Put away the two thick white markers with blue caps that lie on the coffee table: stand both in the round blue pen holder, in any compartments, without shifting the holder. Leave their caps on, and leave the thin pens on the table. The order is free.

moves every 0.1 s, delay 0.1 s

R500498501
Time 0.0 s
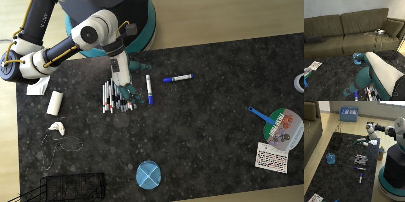C582 R496685290565573481477495403096t515488623i521606624m504606625r487607622l472604602e399676302

Rm500498500
Ri498500500m500481499r500489501l500498501
Ri496500500m500456485r500458494l502476507
Ri495500500m502445462r502437467l506446496
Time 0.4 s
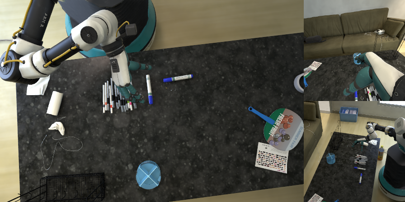C582 R496685290565573481477495403096t515488623i520606624m504593625r487599622l472602603e398676302

Rm502460456r503450448l507439468
Ri498500500l505462455
Rl501489465
Rm500499494l500500486
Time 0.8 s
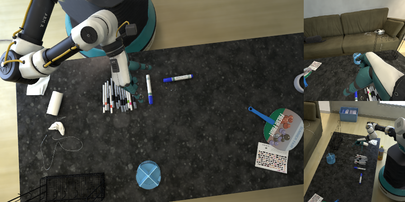C582 R496685290565573481477495403071t515488623i516605624m506544580r490540572l479537570e398676302

Rt500501500i500499500m500500495r500501495l500501494
R502501502503502498500t500512501i500489501
R504506503508505495500t500514501i500488501
R507512504514509492500t500515501i500485501r500500499
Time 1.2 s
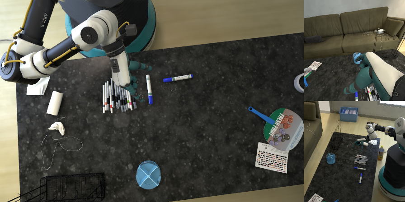C582 R496685290566573482475498403061t515495624i516598625m506543574r490540567l478539560e399676302

R509518504519512489500t500513500i500486500
R510521505523514488500t500513500i500487500
R509521505524515488500t500506500i500496500
R509521505524516489500t501516499i501486499m501500498r500500498l501501498
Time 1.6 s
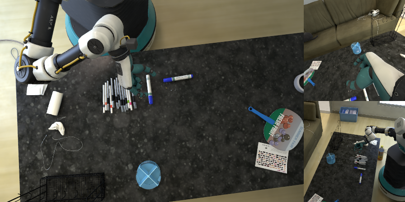C582 R500692292574567489462526411036t515512624i516581625m506543574r490540566l478539560e404686303

R509522506524517489500t500502500i500496500m501500500r500500499l500500499
R509522506524517490500t501513498i501485498m500500498r500500498l500500498
R509522507524517491500t499496500i499505500m500500501r500500501l500500501
R509522507524518492500
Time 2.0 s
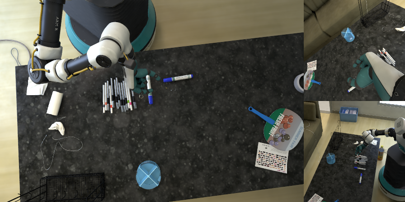C582 R503701294581559491451558435020t516522624i516570624m506543573r490540565l479539558e410696306

R509522508524518493500
R508522508524518494500
R508522509524518494500
R508522509525518495500
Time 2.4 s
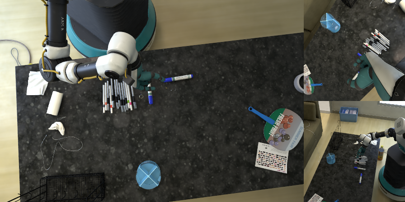C582 R507710296584554489446578469030t515516624i515578625m506543574r490540566l479539560e415704311

R508522510525518496500
R507522510525518497500
R507522511525519498500
R507522511525519500500
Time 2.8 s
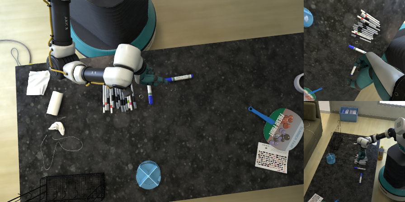C582 R510719299583553486448585510030t515516624i515578625m506543574r490540566l479539560e419710315

R507522511525518501500
R507522512525518501500
R506522512525518502500
R506522513525518503500
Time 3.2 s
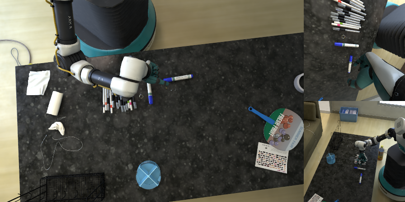C582 R512728303579559485455574550030t515516624i515578625m506543574r490540566l479539560e423716320

R506523513525517504500
R506523513525517505500
R505523513525516506500
R504523513525515507500
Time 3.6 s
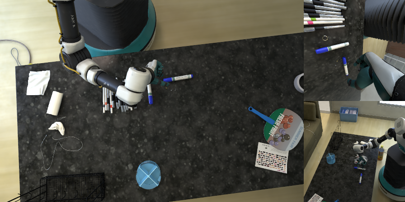C582 R514738308573568488466550580030t515516624i515578625m506543574r490540566l479539560e426720324

R503522513524514508500
R503519511521513507500
R502515509517510506500
R501510506511506504500
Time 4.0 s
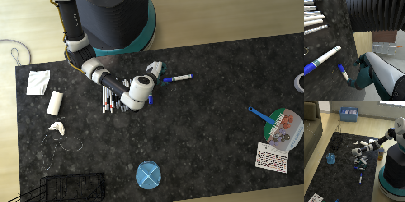C582 R515747313564577498479520596030t515516624i515578625m506543574r490540566l479539560e430723329

R500504503505503502500
hold
R500498501500500500500
hold
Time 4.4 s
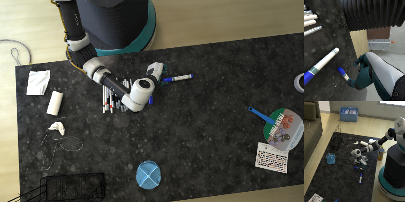C582 R515749314562578501483512598030t515516624i515578625m506543574r490540566l479539560e431724330

hold
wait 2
R500497501
R499496501
hold
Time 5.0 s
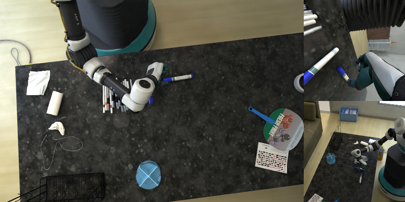C582 R516749314562578501483512598030t515516624i515578625m506543574r490540566l479539560e431724330

hold
hold
R503504501t500506500i500495500
R506511500
R509518500500501500500
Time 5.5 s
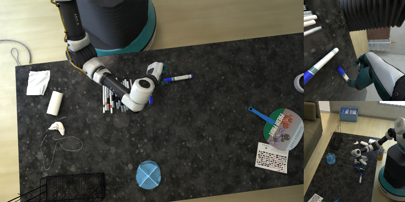C582 R516749314562578501482512598028t515517624i515577625m506543574r490540566l479539560e431724330

R509522499t500503500i500496500
R508523500t500501500i500499500
R506521500t501507499i501493499m500500499r500500499l500500499
R504516501t500502500i500499500m499500500r499500500l501500500
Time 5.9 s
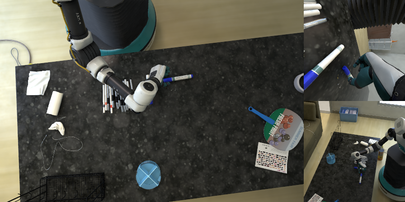C582 R519758313562578501483512598021t515522624i515572625m507543574r490540566l479539560e434725332

R502512500t500507499i500493499m500500498r500500498l500500498
R501508501t500499500i500500501m500500501r500500501l500500501
R501506501t500507499i500493499m500500499r500500499l500500499
Rt500500501i500500501m500500501r500500501l500500501
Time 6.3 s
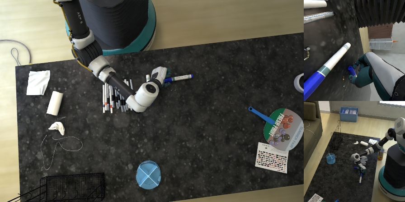C582 R520764313562578501483512598013t515528623i516567625m506543573r490540565l479539558e436726334

Rt500497501i500502501m500500501
Ri500504501
Rt500504500i500497500
Rt500505500
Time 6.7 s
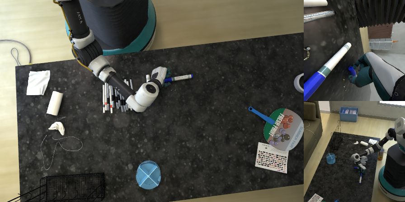C582 R520764313562578501483512598014t515526624i515566625m506543574r490540566l478539559e436726334

Rt499505500
Rt500504500i501496500
Rt500504500
Rt500504500i500496500
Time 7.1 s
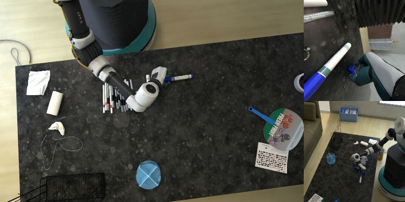C582 R520764314562578502483511598008t515531624i515565625m506543574r490540566l478539559e436726334

Rt500499500i501495500
Rt500506498i501493498r500500499
Rt501514495i502486495m500500497r500500497l501500497
Rt502520493i503481493
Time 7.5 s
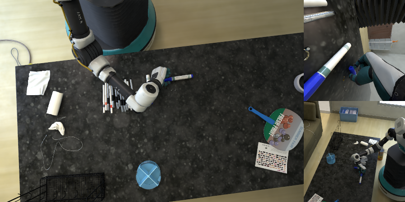C582 R520764314562578502483511598006t515533624i515564626m506543574r490540566l478539559e436726334

Rm500500497r500500497
Rm500500497r500500497l501501498
Rt502517494m500500497l501501498
Rm500500497r500500497l500500498
Rm500500497l500500498
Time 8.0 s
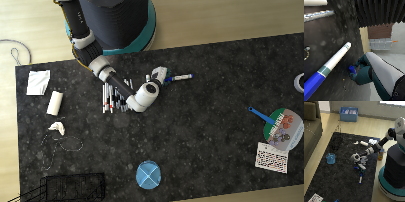C582 R520764314562578502483512598003t515535624i515563625m507543569r490540561l479540555e436726334

Rm500500497r500501497l500500498
hold
R500499500m500500497r500501498l500501498
R500491499
R499480498m500501498r499501499
R499467496t502514495i503485495r499501499l500501499
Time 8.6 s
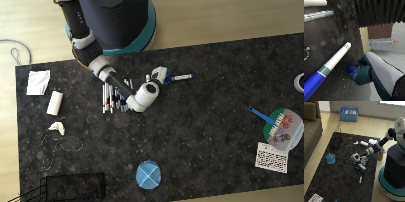C582 R520764313562578501483512598003t515535624i515563625m507544564r490541557l479541552e436726334

R498462494499500500500t501508497i501490497m500501499
R498464492t501506498i501492498r500501499
R499470492t501507498
R499482495i501493498
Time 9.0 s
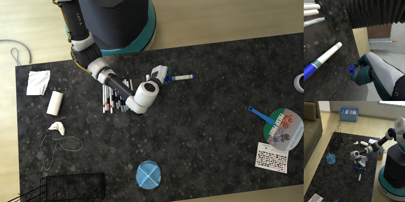C582 R520751311562578500483513598005t515534624i515563625m507545563r490542556l478542551e436724329

hold
R500497501
R500498501
hold
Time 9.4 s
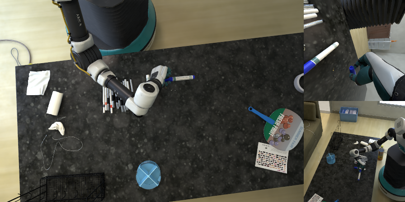C582 R520747309562578501483513598005t515534624i515563625m507545563r490543556l478542551e436722327

hold
R500494492494498497500
R501488482488496493500
R501481471481493490500
R500478465477491488500
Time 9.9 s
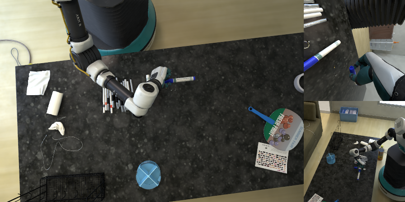C582 R520745306565576497482520596005t515534624i515563625m507545563r490543556l478542551e435721326

R499476460474490488500
R499476459473489489500
R498475459472488491500
R498475460472487492500
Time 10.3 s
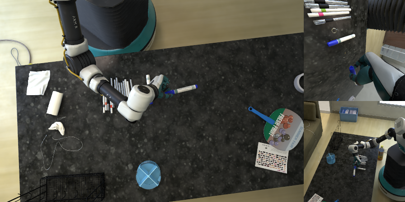C582 R520737291577562484475552582005t515534624i515563625m507545563r490543556l478542551e431716319

R497475460472487494500
R496476461472486496500
R495477460472486497500
R494478460472486498500
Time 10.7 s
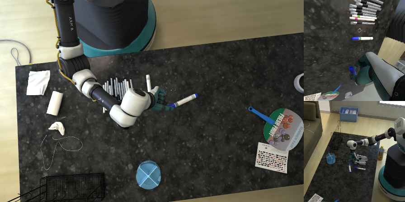C582 R520727275585548478469579552005t515534624i515563625m507545563r490543556l478542551e428710313

R493479460472486500500
R492479460472486502500
R492480460472486503500t501510497i501490497
R491482460472485505500t502512497i502488497
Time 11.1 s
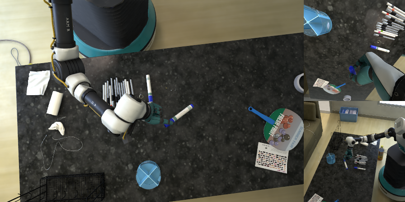C582 R517719259589540479463592514005t515534624i515563625m507545563r490543556l478542551e425704308

R491483460473485506500t502514496i502487496
R490484460473486508500t502515495i503485495
R489485461473486509500t502517494i503483494
R489486462474487510500t502518493i503482493
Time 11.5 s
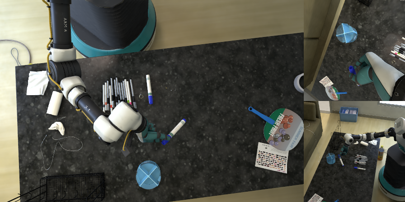C582 R514714243590540483457586473004t516535624i515563625m507545563r490543556l478542551e423699305

R488487461474487512500
R487488461475487513500
R487490462475487514500
R486491463476488515500
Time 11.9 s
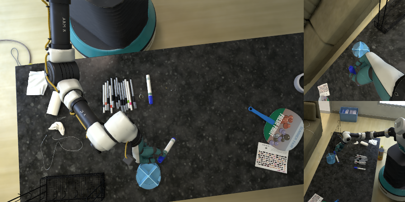C582 R509710228586548485454564439004t516535624i516562625m507545563r490543556l478542551e423695303

R486493464476489517500
R485493464477489518500
R485495465477490519500
R486496468479491518500
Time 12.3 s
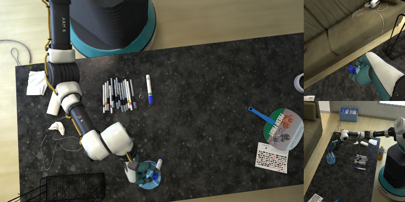C582 R503708214577561482455531416004t516535624i516562625m507545563r490543556l478542551e425692301

R488497474483493516500
R491497480487495512500
R494498490493498507500
R498498497t502512496i502488496
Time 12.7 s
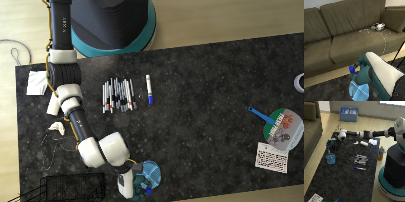C582 R498708202565572474461502408004t516535624i516562625m507545563r490543556l478542551e427690300

R500498501499500500500t501507498i501493498
hold
hold
hold
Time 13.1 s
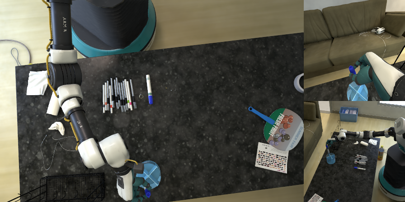C582 R497708201564572473462499408004t516534624i516563625m507545563r490543556l478542551e427690300

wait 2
R499497502
hold
R500497502
hold
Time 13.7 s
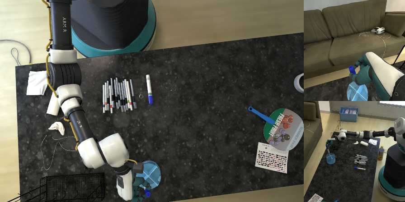C582 R497708201564572473462499408005t516534624i516563625m507545563r490543556l478542551e427690300

hold
R500503501
R499509501
R500518502499499501500
R501524502
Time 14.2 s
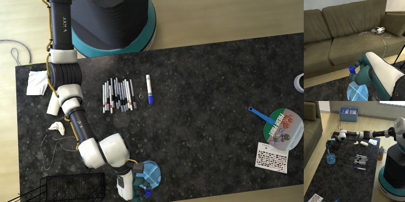C582 R497710201564572473462499408005t516534624i516563625m507545563r490543556l478542551e427691300

R501533502499499501500
R499539502
R499540502t499506498i500494498
R500535502t500506498i501495498
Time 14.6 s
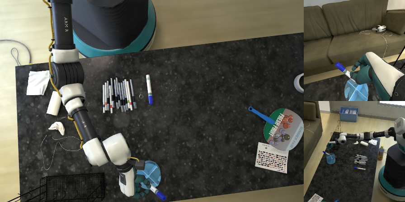C582 R498722201563573473463497407000t517541622i517557623m507545562r490543556l478542551e428695302

R500527502t498497503i499503503m499499512r500498510l501497509
R500521502t499496503i499504503
R499513501t499498502i499502502
R499507501t500504500i501496500
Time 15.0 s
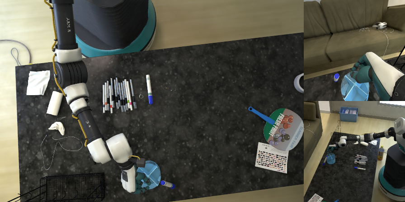C582 R498734201563572473463497407000t515540624i516558625m506543572r490540564l479539558e430698304

R500502501t500504500i501495500
R500499502i501495500
Ri500495500
Rt501508497i501492497m500500499r500500499l500500499
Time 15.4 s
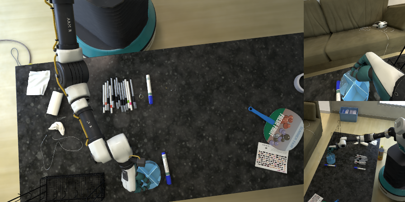C582 R498737201563573473463497407000t515542625i517555626m506544574r490541566l479539560e431699304

Rt501516494i502485494m500500497r500500497l500500497
Rt502522491i504480491l501500497
Rm501500497r500500497l501501497
hold
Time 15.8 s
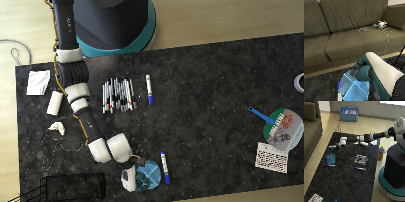C582 R498737201563573473463497407000t515544624i516553625m506544572r490541563l479539557e431699304

R500493504503502498500t503514494i503485493l500500499
R501487508508506495500t502498499i501500498m500500501r500500502l500500502
R501480513514510491500t501484501i499514500m499500503
R501477516519514489500t500479501i498517500m499500504r500500503l500500502
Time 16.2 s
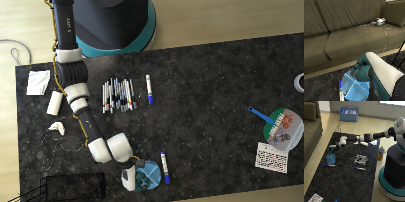C582 R498734203565572474459505409000t515542624i517554625m507544571r490541563l479539557e430698304

R500479518522517488500t499483501m500500502r500500502l500500502
R501483518523519489500t500492500m500500501r500500502
R500489517523520490500
R500492515522521491500
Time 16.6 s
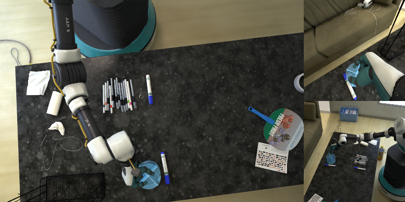C582 R498728209570568478443536426018t515524625i515570625m506544574r490541566l479539559e430696303

R500495515521522492500
R500497515520523493500
R501498514519524493500
R501500514518524493500
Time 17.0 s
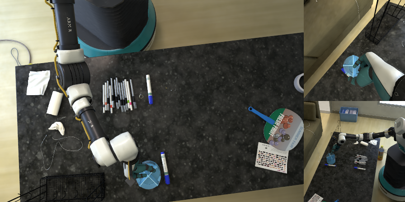C582 R498727214571566475430559459018t515524625i515570625m506544574r490541566l479539559e434693301

R503500514518525493500
R504501515517525493500
R505501515517526493500
R505502515516526493500
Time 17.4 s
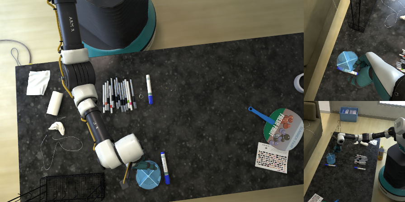C582 R499728219567566467429571498018t515524625i515570625m506544574r490541566l479539559e439691300

R506502515515526493500
R506503515514527492500
R507504515513528492500
R508505514512528492500
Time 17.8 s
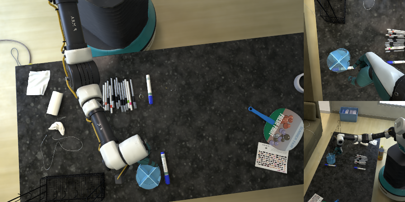C582 R501730224561567457443574535018t515524625i515570625m506544574r490541566l479539559e443690300

R508505513512527491500
R507506512512527490500
R507506511511528489500
R507506510510528489500
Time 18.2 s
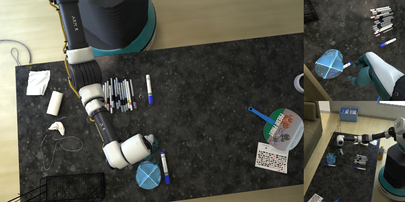C582 R504732228551568447470571563018t515524625i515570625m506544574r490541566l479539559e445691301

R507506509510528488500
R507507508510527488500
R506507508509527487500
R506506507509527486500
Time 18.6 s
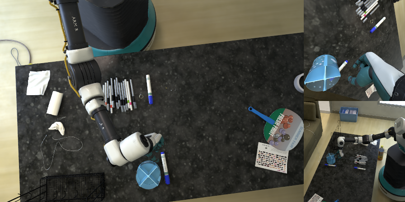C582 R507736230540568439507564577018t515524625i515570625m506544574r490541566l479539559e443694302

R505505506509526486500
R506505505510526485500
R505505505510526485500
R505505504510526485500
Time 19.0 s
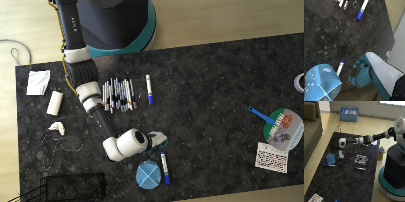C582 R509739232531570435545549575018t515524625i515570625m506544574r490541566l479539559e439698304

R504504503510525485500
R504506502510525484500
R505506500509525485500
R505508499510526485500
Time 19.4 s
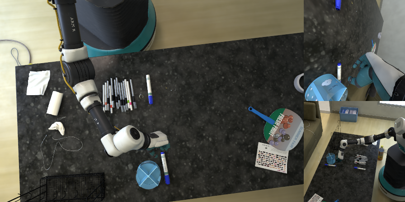C582 R510742233523573436576528559018t515524625i515570625m506544574r490541566l479539559e435702307

R507510498509526486500
R507513496508526487500
R507513496507522489500
R506512496505518491500
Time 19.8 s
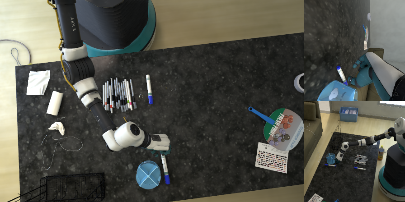C582 R513747231515577438595507531018t515524625i515570625m506544574r490541566l479539559e433706310

R503507498503511495500
hold
R500498501
hold
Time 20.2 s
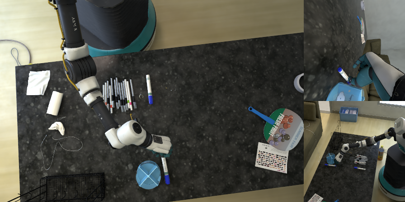C582 R514750230512579440598500519018t515524625i515570625m506544574r490541566l479539559e435708311

hold
R501505498
R502513494
R502522491500501500500
R501525491
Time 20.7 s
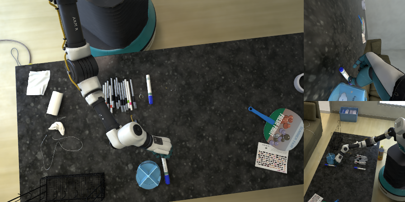C582 R514754228512579440598500519018t515524625i515570625m506544574r490541566l479539559e437708311

R501523494
R500517497499500500500t500502499
R500511499t500507499i500496500m500500499r500500499l500500499
R500507501t500501500i500501500m500500501r500499500l500500501
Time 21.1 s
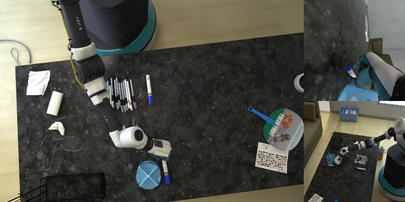C582 R514763225511579440598500518017t515525624i515570625m506544574r490541566l479539559e443707311

R500503501t500504499i500497499m500500499l501500500
Rt500497500i499500500m500500501r500500501l500500501
hold
Rt500502501i500497501
hold
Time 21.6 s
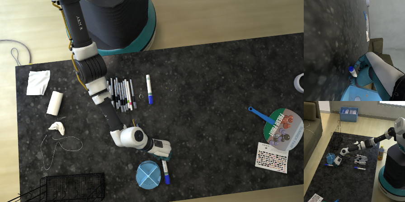C582 R515764225511579439598500518014t515527624i515569625m506543574r490540566l478539560e445707311

Ri500494500
Rt501505500i501493500
Rt501505500i501493500
Rt501506500i501493500
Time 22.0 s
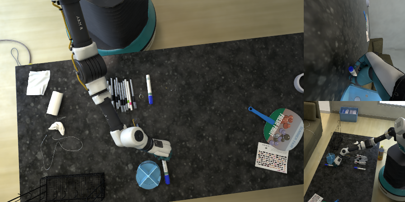C582 R515764225512579439598500518010t514529625i515565626m506544574r490540566l478539560e445707311

Rt500505500i501491499
Rt500503499i501493498
Rt501511496i502486495m500500498r500500498l501500498
Rt502518493i503480492m500500497r500500497
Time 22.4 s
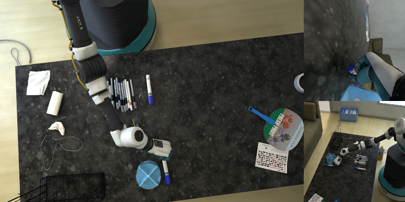C582 R515764225512579439598500518005t515533625i515562627m506544575r490540566l478539560e445707311

R499494502t503521492i504478491r500500497l501500497
R498485501m500500497r500500497
R498473499t502518494i503482493m500500497r500500497l501500497
R496463496t501511497i502488496m500500497r500500497
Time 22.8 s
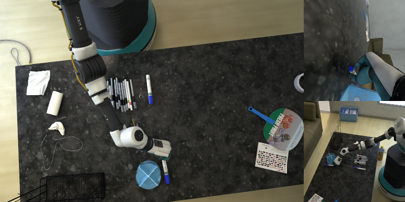C582 R514763225511579439598500518003t515534624i515560626m506544572r490540563l479539557e443707311

R495461495t501510497i502490497m500500497r500500497l500500498
R494465494m500500497r500500497l500500498
R496475496m500500497l500500498
R498486498m500500497r500501498l500501498
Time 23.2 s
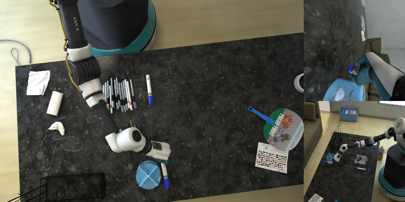C582 R513750223511579439598500518004t515533624i516560626m506544568r490540559l479539554e439705309

hold
Rm500500497r500501498l500501499
hold
R500497502500499501500
R503494505498494504500m500501499r499502499l500501499
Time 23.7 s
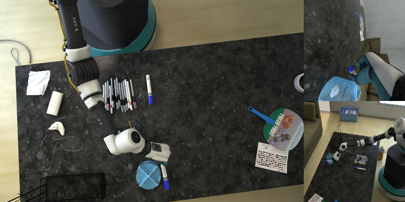C582 R512747222511579439598500518004t515533624i516560626m507544563r491541557l479541552e439704308

R506490509495488508500
R508486513492481512500
R508484514490477514500
R507483513489475516500t502512497i501488497
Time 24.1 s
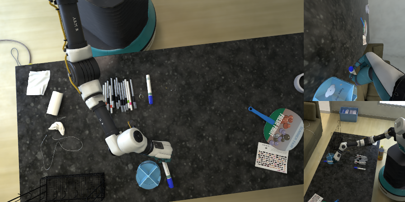C582 R514745225513576437594510531005t515533624i516560626m507545562r490543556l478542551e440703307

R504484512489475517500t502514496i501486496
R502484509489475517500t502511496i502488496
R499485506489474517500t502513496i503486495
R497485503489474517500t502515495i503484494
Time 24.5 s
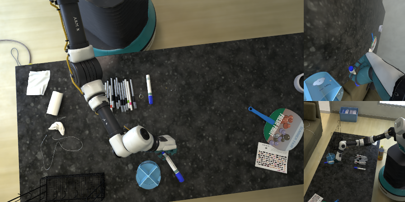C582 R517739229519570431574536557004t515534624i515560626m507545562r490543556l478542551e443701306

R495486501489474517500t502518494i502483494
R494486499490474516500t502520493i502481493
R493487497490474516500t502521492i503479492
R491487496490473515500t502519493i503481493
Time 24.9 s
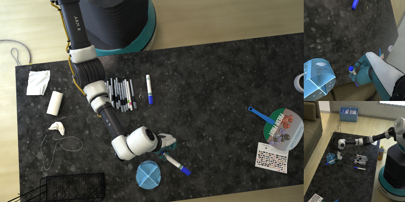C582 R516735229528565430542558570004t516533624i515560626m507545562r490543556l478542551e446697304

R491486495490473515500t501513496i502487496
R490486493490473514500t502515496i503485495
R490485493490472513500t502517495i503482494
R490484492490471512500t502515495i503484494
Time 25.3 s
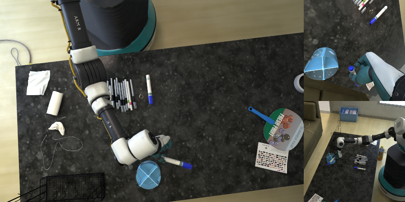C582 R513730227541563434503572570004t515534624i516560626m507545562r490543556l478542551e448692302

R490483492489471511500t501513496i502486495
R490482491488471510500t501515495i502484494
R489482491488471510500t501510497i501490497
R489481490487472510500
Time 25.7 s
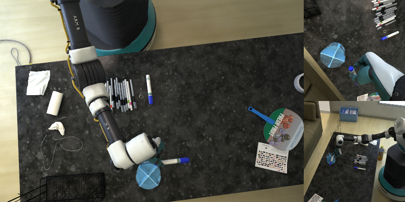C582 R510725223555561444468578553004t515533625i516560626m507545562r490543556l478542551e448689300

R490480490486472509500
R491481490484473509500
R492481490483473508500
R493482490482474508500
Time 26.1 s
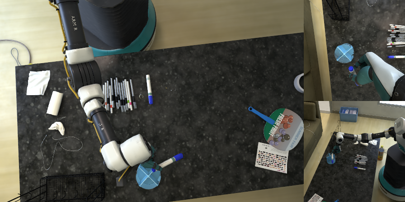C582 R506718220567560456443579522005t515533624i516561626m507545562r490543556l478542551e445687299

R493482491482474509500
R494483491480475509500
R496485492480476509500
R497487492479477509500
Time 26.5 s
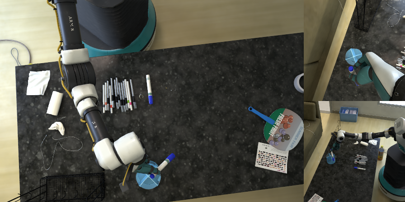C582 R504712216573559466434573482005t515533624i516561626m507545562r490543556l478542551e440688298

R499488493478478510500
R500490493477479510500
R500492493477479510500
R501494493477480511500
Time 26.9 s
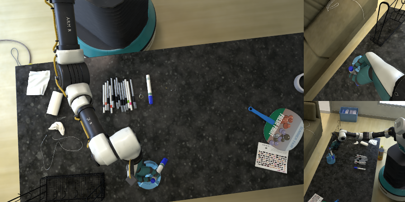C582 R503708213575560472436553444005t515533624i516561626m507545562r490543556l478542551e434690299

R501496494476481511500
R501497494476482512500
R501499495477484511500t502511496i502488496
R501499496481487510500t502513496i502486496
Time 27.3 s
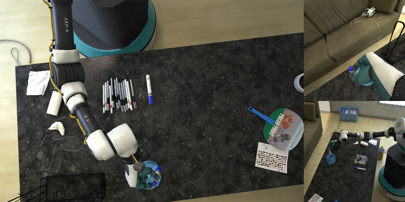C582 R504708210573563472449522417005t515533624i516561626m507545562r490543556l478542551e428693301

R501499499485490507500t501510497i501489497
R500498500491494504500
hold
hold
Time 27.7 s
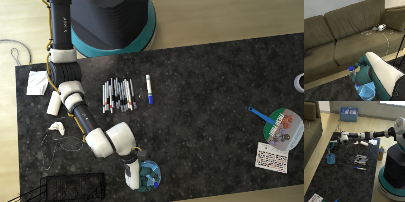C582 R504708208570564470461499408005t516533624i515561626m507545562r490543556l478542551e425695302

hold
R500503501
R500509502
R500518502
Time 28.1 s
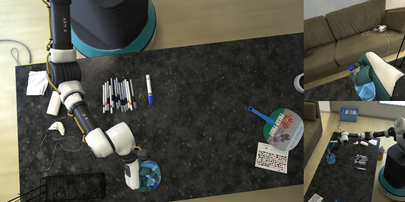C582 R504709208570564469461499408005t516533624i515561626m507545562r490543556l478542551e425695303

R500525502499500500500
R500533502
R500537502
R500538502
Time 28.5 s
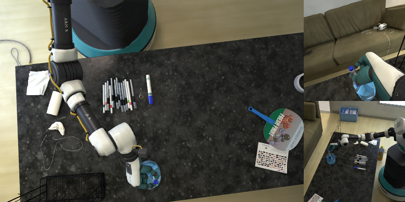C582 R504720208570564469461498408005t516533624i515561626m507545562r490543556l478542551e425699305

R500536501
R500529502
R499520501
R499512501
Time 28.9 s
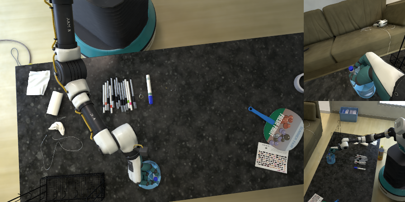C582 R504733208570564469461498408005t516533624i515561626m507545562r490543556l478542551e427703307

R499507501
R500502502
hold
hold
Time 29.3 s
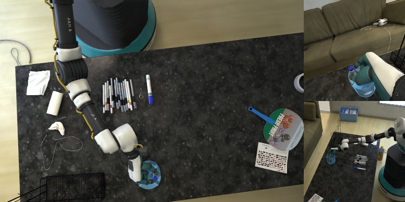C582 R504737208570564469461498408005t516533624i515561626m507545562r490543556l478542551e428704308

hold
Rt500505499i501494499
Rt501500500i500499500
Rt500498500i500502500
Rt500496500i499504500
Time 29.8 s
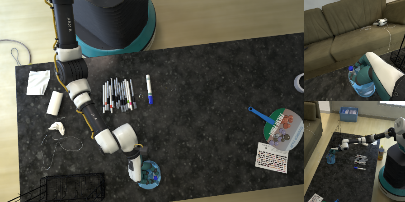C582 R504737208570564469461498408006t516532625i515561627m507545562r490543556l478542551e428704308

Rt500493500i500508499m500500502r500499502l500499501
Ri500506499m500497504r500497503l500499503
Rt500498500i500503499m500499505r500498506l500499503
Ri500499500m500498505r500499504l501498506
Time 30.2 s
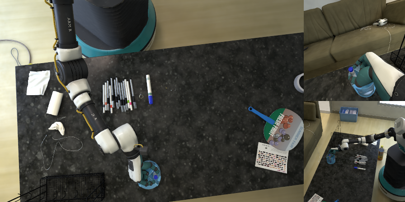C582 R504737208570564469461498408015t516526625i515568626m507543565r490540558l478541553e428704308

Rm500500506r500500503
Rr500500502l500500503
Rm500501504r500500502l500500502
Rr500500502
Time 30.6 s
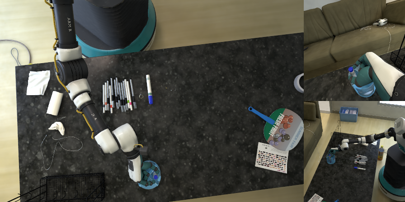C582 R504737208570564469461498408014t516526625i515567626m507543572r490540563l478539558e428704308

Rm500500502r500500502
R499497501t500497500i500503500r500500502
R497490502
R495481503
R490472506501501499500
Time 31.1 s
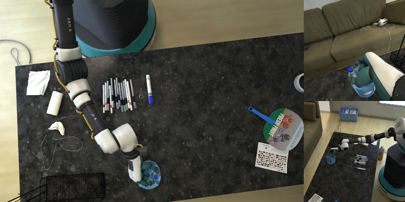C582 R504736208570564469461498408017t515524625i515569626m507543574r490540565l478539559e428704308

R486468510505503498500
R479473516512509496500
R475480522519515494500
R474490528523519493500
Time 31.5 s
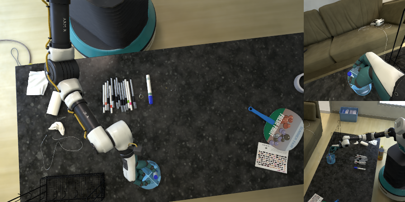C582 R499726212570564470457505410018t515524625i515570626m507543574r490540566l478539559e420700306

R477494532523521492500
R481498535523523492500
R484501536522524492500
R488504537521524492500
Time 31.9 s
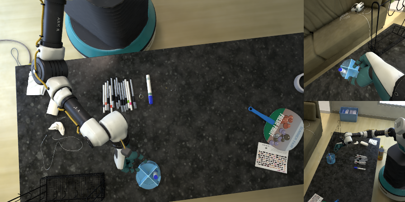C582 R490724223569566470437534430018t515524625i515570626m507543574r490540566l478539559e412696306

R491506536519524491500
R495508536518525491500
R497508536518526491500
R499510537518527490500
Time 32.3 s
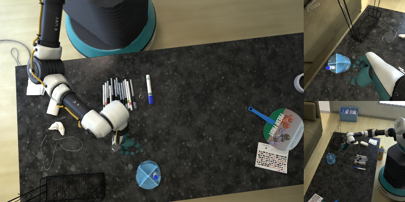C582 R486726236566566464425556464018t515524625i515570626m507543574r490540566l478539559e409696306

R501509536516528490500
R502510536515528490500
R504509536514527490500
R505508535514528490500
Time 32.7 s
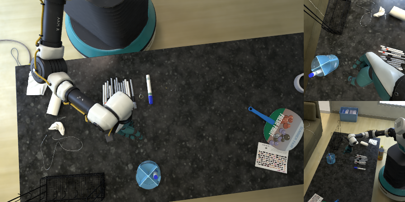C582 R486730249560566455428569505018t515524625i515570626m507543574r490540566l478539559e411699308

R506508535513528490500
R506508534512528490500
R506508534511528490500
R507507533510529489500
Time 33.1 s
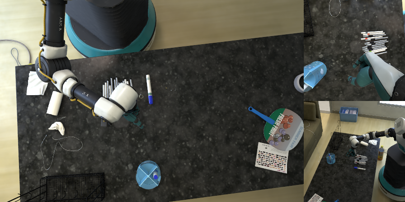C582 R488734262550567445446574541018t515524625i515570626m507543574r490540566l478539559e412703311

R508507534510529488500
R508506533509528487500
R508506533509528487500
R507506532509528486500
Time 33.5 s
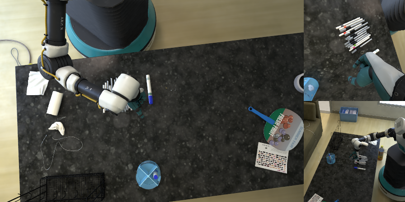C582 R490738274538567437478573565018t515524625i515570626m507543574r490540566l478539559e412707314

R507506532509528486500
R506506532508528485500
R507506533508528485500
R506507532508527485500
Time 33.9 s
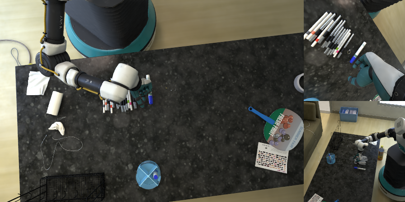C582 R493741286526569432517566573018t515524625i515570626m507543574r490540566l478539559e408710319

R506507532509527484500
R505508532509527484500
R505507532509527484500
R504507530509526484500
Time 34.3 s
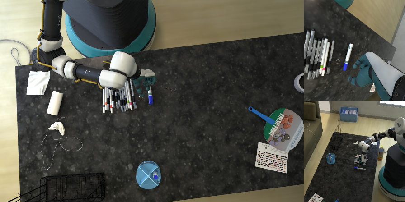C582 R495744298516572432555550566018t515524625i515570626m507543574r490540566l478539559e403713324

R504507529510527484500
R504506527510527484500
R504505526510526484500
R503503523510525484500
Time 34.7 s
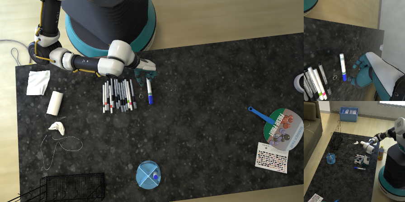C582 R496747309508578438584529546018t515524625i515570626m507543574r490540566l478539559e398716333

R503502520509524485500
R503500516508521487500
R502499512506516489500
R500499507
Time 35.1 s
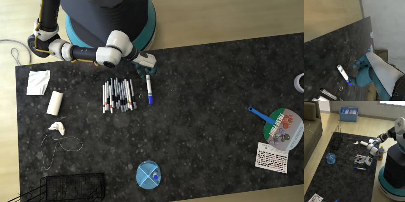C582 R497749316505584445598506519018t515524625i515570626m507543574r490540566l478539559e395720342

R500499503501503497500
hold
hold
hold
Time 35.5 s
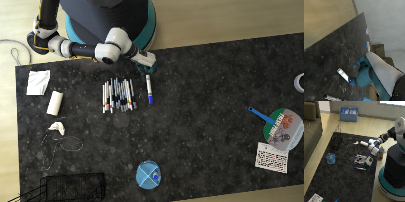C582 R497749318506585447599500512018t515524625i515570626m507543574r490540566l478539559e394720345

hold
hold
R500499500
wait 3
R500506498
R500515496500501500500
R500524494
R500527494
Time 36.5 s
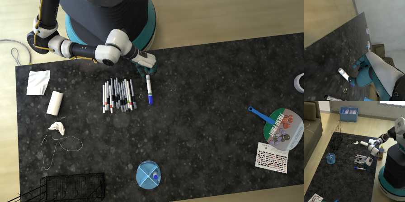C582 R498752317506585447599500512018t515524625i515570626m507543574r490540566l478539559e393721346

R500524495
R500519497t500501500i500499500
R501512499
R500508500
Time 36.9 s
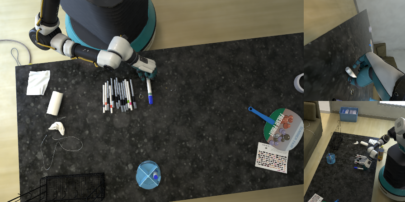C582 R498762315506585448599500511018t515524625i515570626m507543574r490540566l478539559e394723351

R500504501
hold
hold
Rt500506500i500493500
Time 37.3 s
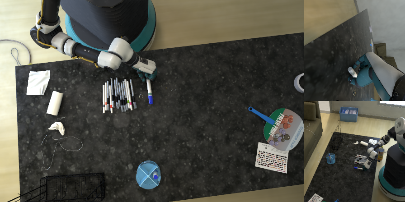C582 R498764315506585447599500511017t515524625i515569626m507543574r490540566l478539559e394724352

hold
Ri501492500
R499500500t501505500i502490499
Rt500505500i501490499
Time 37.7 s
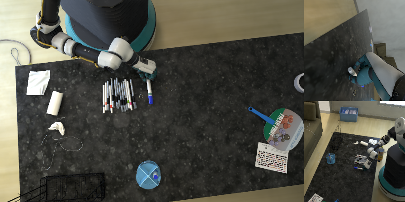C582 R498764315506585447599499511010t514529625i515566627m507543574r490540566l478539559e394724353

Rt500505500i501490499
Rt500502499i501495498
Rt501509497i502488496m500500499r500500499l501500499
Rt502516494i503481492m500500497r500500497l501500497
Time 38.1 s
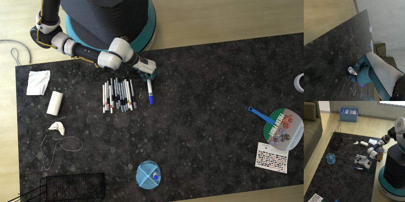C582 R498764315507585447599499511005t515532625i515561627m507543574r490540566l478539559e394724352

Rt502520493i504477491
R498495500m500500497r500500497l501500497
R498486500m500500497r500500497l501501498
R499474498500500501500t502516494i503481493m500500497l501501498
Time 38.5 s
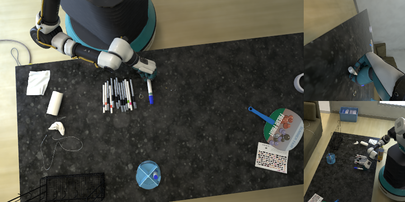C582 R498764315506585448599500511003t515533624i515560626m507543571r490540563l479539556e394723352

R500465495t501510497i502488496m500500497r500500497l500500498
R500463492t502509498i502490497m500500497l500500498
R500467492m500500497r500501497l500500498
R500476494t501510497m500500497l500501498
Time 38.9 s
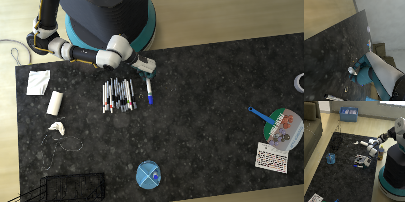C582 R497753313506585448599500511004t515532624i516559626m507543567r490540559l479540553e393719342

R500487497m500500497
R500495500499500501500
R500498501m500501498r500501499l500501499
hold
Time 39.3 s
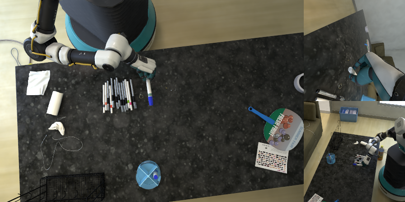C582 R497747311505585447599501511004t515532624i516560626m507544564r490541557l479541552e394716336

R500498500500499500500
R499497496498494503500r499502499
R498495492494488508500
R496492486491481512500
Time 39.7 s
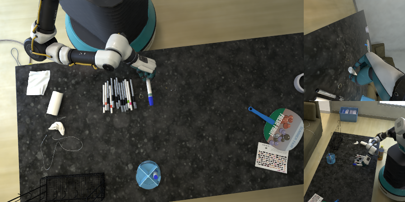C582 R497747311505585447599502514005t515532624i516560626m507545563r490542556l478541551e394715335

R495490483489477514500
R495488479489474515500
R495487477488473516500
R494485475488473516500
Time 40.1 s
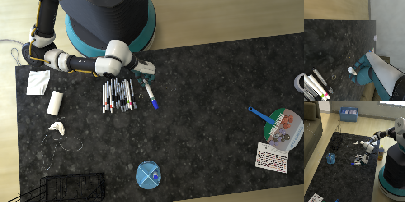C582 R496744304507578438589522539005t515532624i516560626m507545563r490543556l478542551e395711327

R494485474488473516500
R494484473489473516500
R494485472489474516500
R493485471489473517500
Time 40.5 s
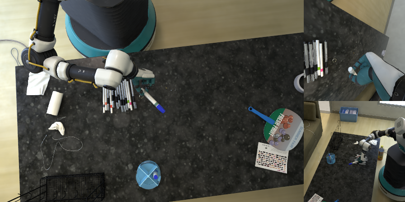C582 R494739293516570431564546562005t515532624i516560626m507545563r490543556l478542551e398706319

R493486471490473517500
R493486472490473517500
R493486472490473516500
R493486472490473516500t502511497i501489497
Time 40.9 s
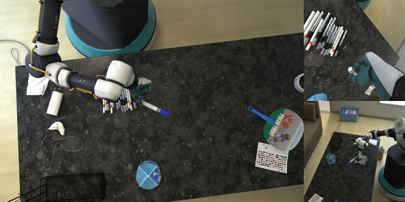C582 R492734282526566429527565571005t515532624i516560626m507545563r490543556l478542551e404703314

R493485472490473515500t502510497i501490497
R493485472489473515500t502511497i501489496
R492485471489472515500t502510498i502490497
R493484471489472514500t501510497
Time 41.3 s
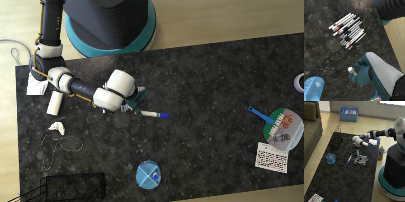C582 R489729271538563433488576564005t516532624i516559626m507545563r490543556l478542551e408701311

R493483470488472514500
R494483470487472513500i501490497
R494483469487472513500
R495482468487473512500
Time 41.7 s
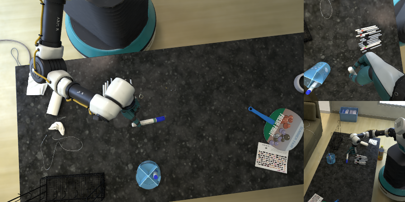C582 R487723259551562440453578541005t516533624i516560626m507545563r490543556l478542551e410697307

R495482467486473512500
R495482467485473512500
R496483468484473512500t502511497i502488496
R498482467483473511500t501509498i501489497
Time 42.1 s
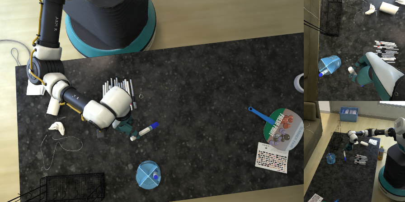C582 R486717247561561450432573507005t515533624i516560626m507545563r490543556l478542551e410693305

R499482467483473511500t502512497i502487496
R500484467482474511500t501514496i502486495
R502486468481475510500t502516494i503484494
R504488467480475509500t502518494i503482493
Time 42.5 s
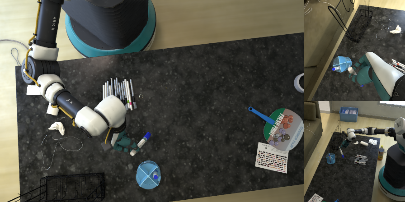C582 R486711234568561460427559466005t516532624i516559626m507544562r490543556l478542551e408689303

R504489467479475509500t502520493i503481492
R505491468478476508500i503480492
R506493468477478508500t502521493
R506496469476480507500
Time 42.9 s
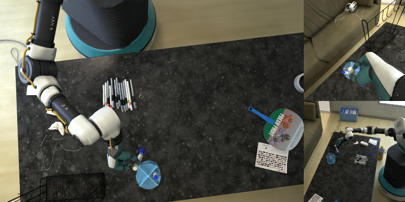C582 R487708221573560467438537431004t516533624i516559626m507544562r490543556l478542551e406687303

R506498472476482506500
R504500477479485505500
R502500484483490504500
R501499492489495502500
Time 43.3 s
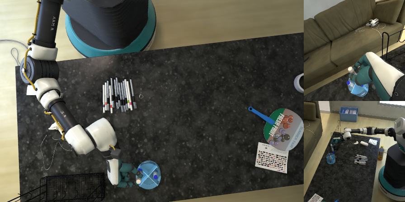C582 R489707210575558468456508411004t516533624i516559626m507544562r490543556l478542551e407689303

R500499498495498501500
R500498501t501514495i502485495
Rt501509497i502490497
hold
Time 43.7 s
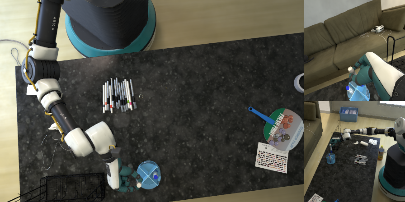C582 R490708207575557466460498408004t516533624i516559626m507544562r490543556l478542551e408690304

hold
hold
R500497502
hold
hold
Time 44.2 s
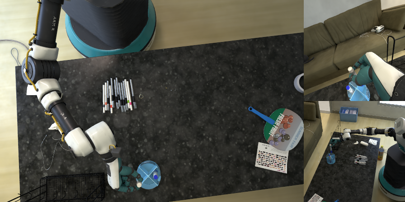C582 R490708208575556466460498408005t515532624i516560626m507544562r490543556l478542551e408690304

hold
R502503501500500499500
R502509501500500498500
R501519502499500497500
R497525502499500495500
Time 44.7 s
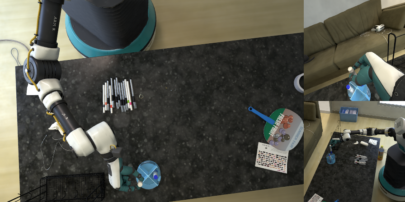C582 R490710207576555466460499408005t515532624i516560626m507544562r490543556l478542551e408691304

R497534502499500496500
R498538502499500497500
R499539502
R499536502
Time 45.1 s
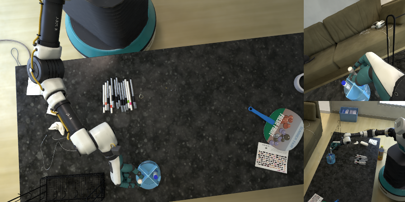C582 R490724208579551466460500408005t515532624i516560626m507544562r490543556l478542551e409696307

R499528502
R499521502
R500513502
R500507502
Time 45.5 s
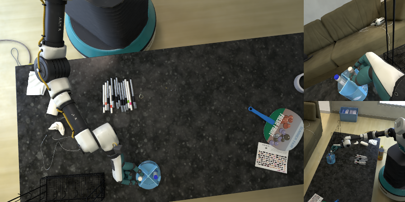C582 R489735208579551466460500408005t515532624i516560626m507544562r490543556l478542551e412701309

R500502502
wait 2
Rt500505499i500495499
Rt501500500i500499500
R500498502t500498500i500502500
Rt500496500i500504500
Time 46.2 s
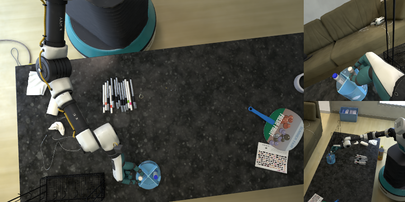C582 R490737208579551466460500408006t516531624i516560626m507544562r490543556l478542551e413702310

Rt500494500i500508499m500500502r500499502l500499501
Ri499506499m500499507r501497503l501497503
Rt499499500i499503499m500499505r500499505l501498505
Rm499500506r500499503
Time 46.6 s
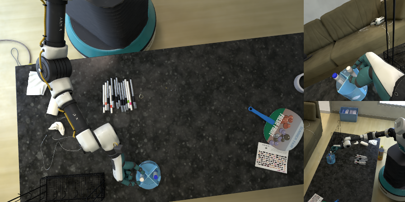C582 R490737208579551466460500408015t515525624i515567625m507544567r490541558l479539553e413702310

R499493502t500492500i500509500m499500505r500500502l500500502
R497487503m499500505r500500502l500501503
R493476504m500500502r500500502
R487466507t500497500i500502500m500500502r500500502l500500503
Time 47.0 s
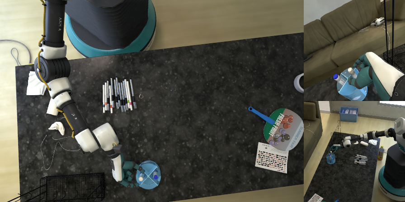C582 R489734208579551466460500408025t515519624i515575625m506543573r490541562l478540557e412702310

R480458509r500500502
R473457513r500500502
R471462514r500500502
R475469513
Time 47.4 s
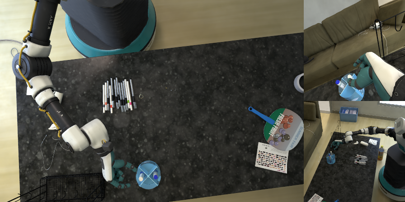C582 R481720211579551465460499408027t515517624i515576625m506543574r490541564l478539559e400691308

R484479510r500499501
R492489506
hold
R499498502
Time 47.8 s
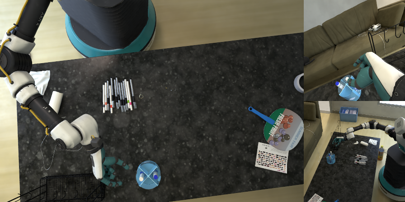C582 R476714214579551466460500408028t515517624i515576625m506543574r490540566l478539559e390675306

hold
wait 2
R499497503
R498497503
hold
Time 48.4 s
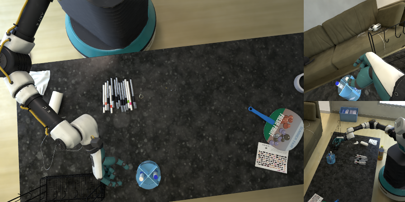C582 R475714214579551466460500408028t515517624i515576625m506543574r490540566l478539559e390675306

hold
hold
hold
hold
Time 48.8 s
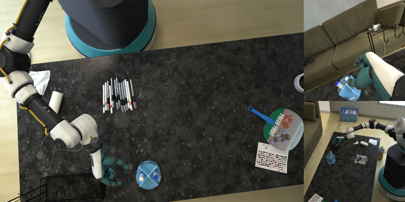C582 R475714214579551466460500408028t515517624i515576625m506543574r490540566l478539559e390674306

hold
hold
hold
hold
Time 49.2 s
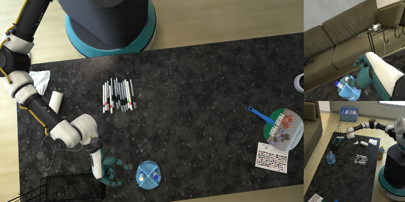C582 R475714214579551466460500408028t515517624i515576625m506543574r490540566l478539559e390674306

done
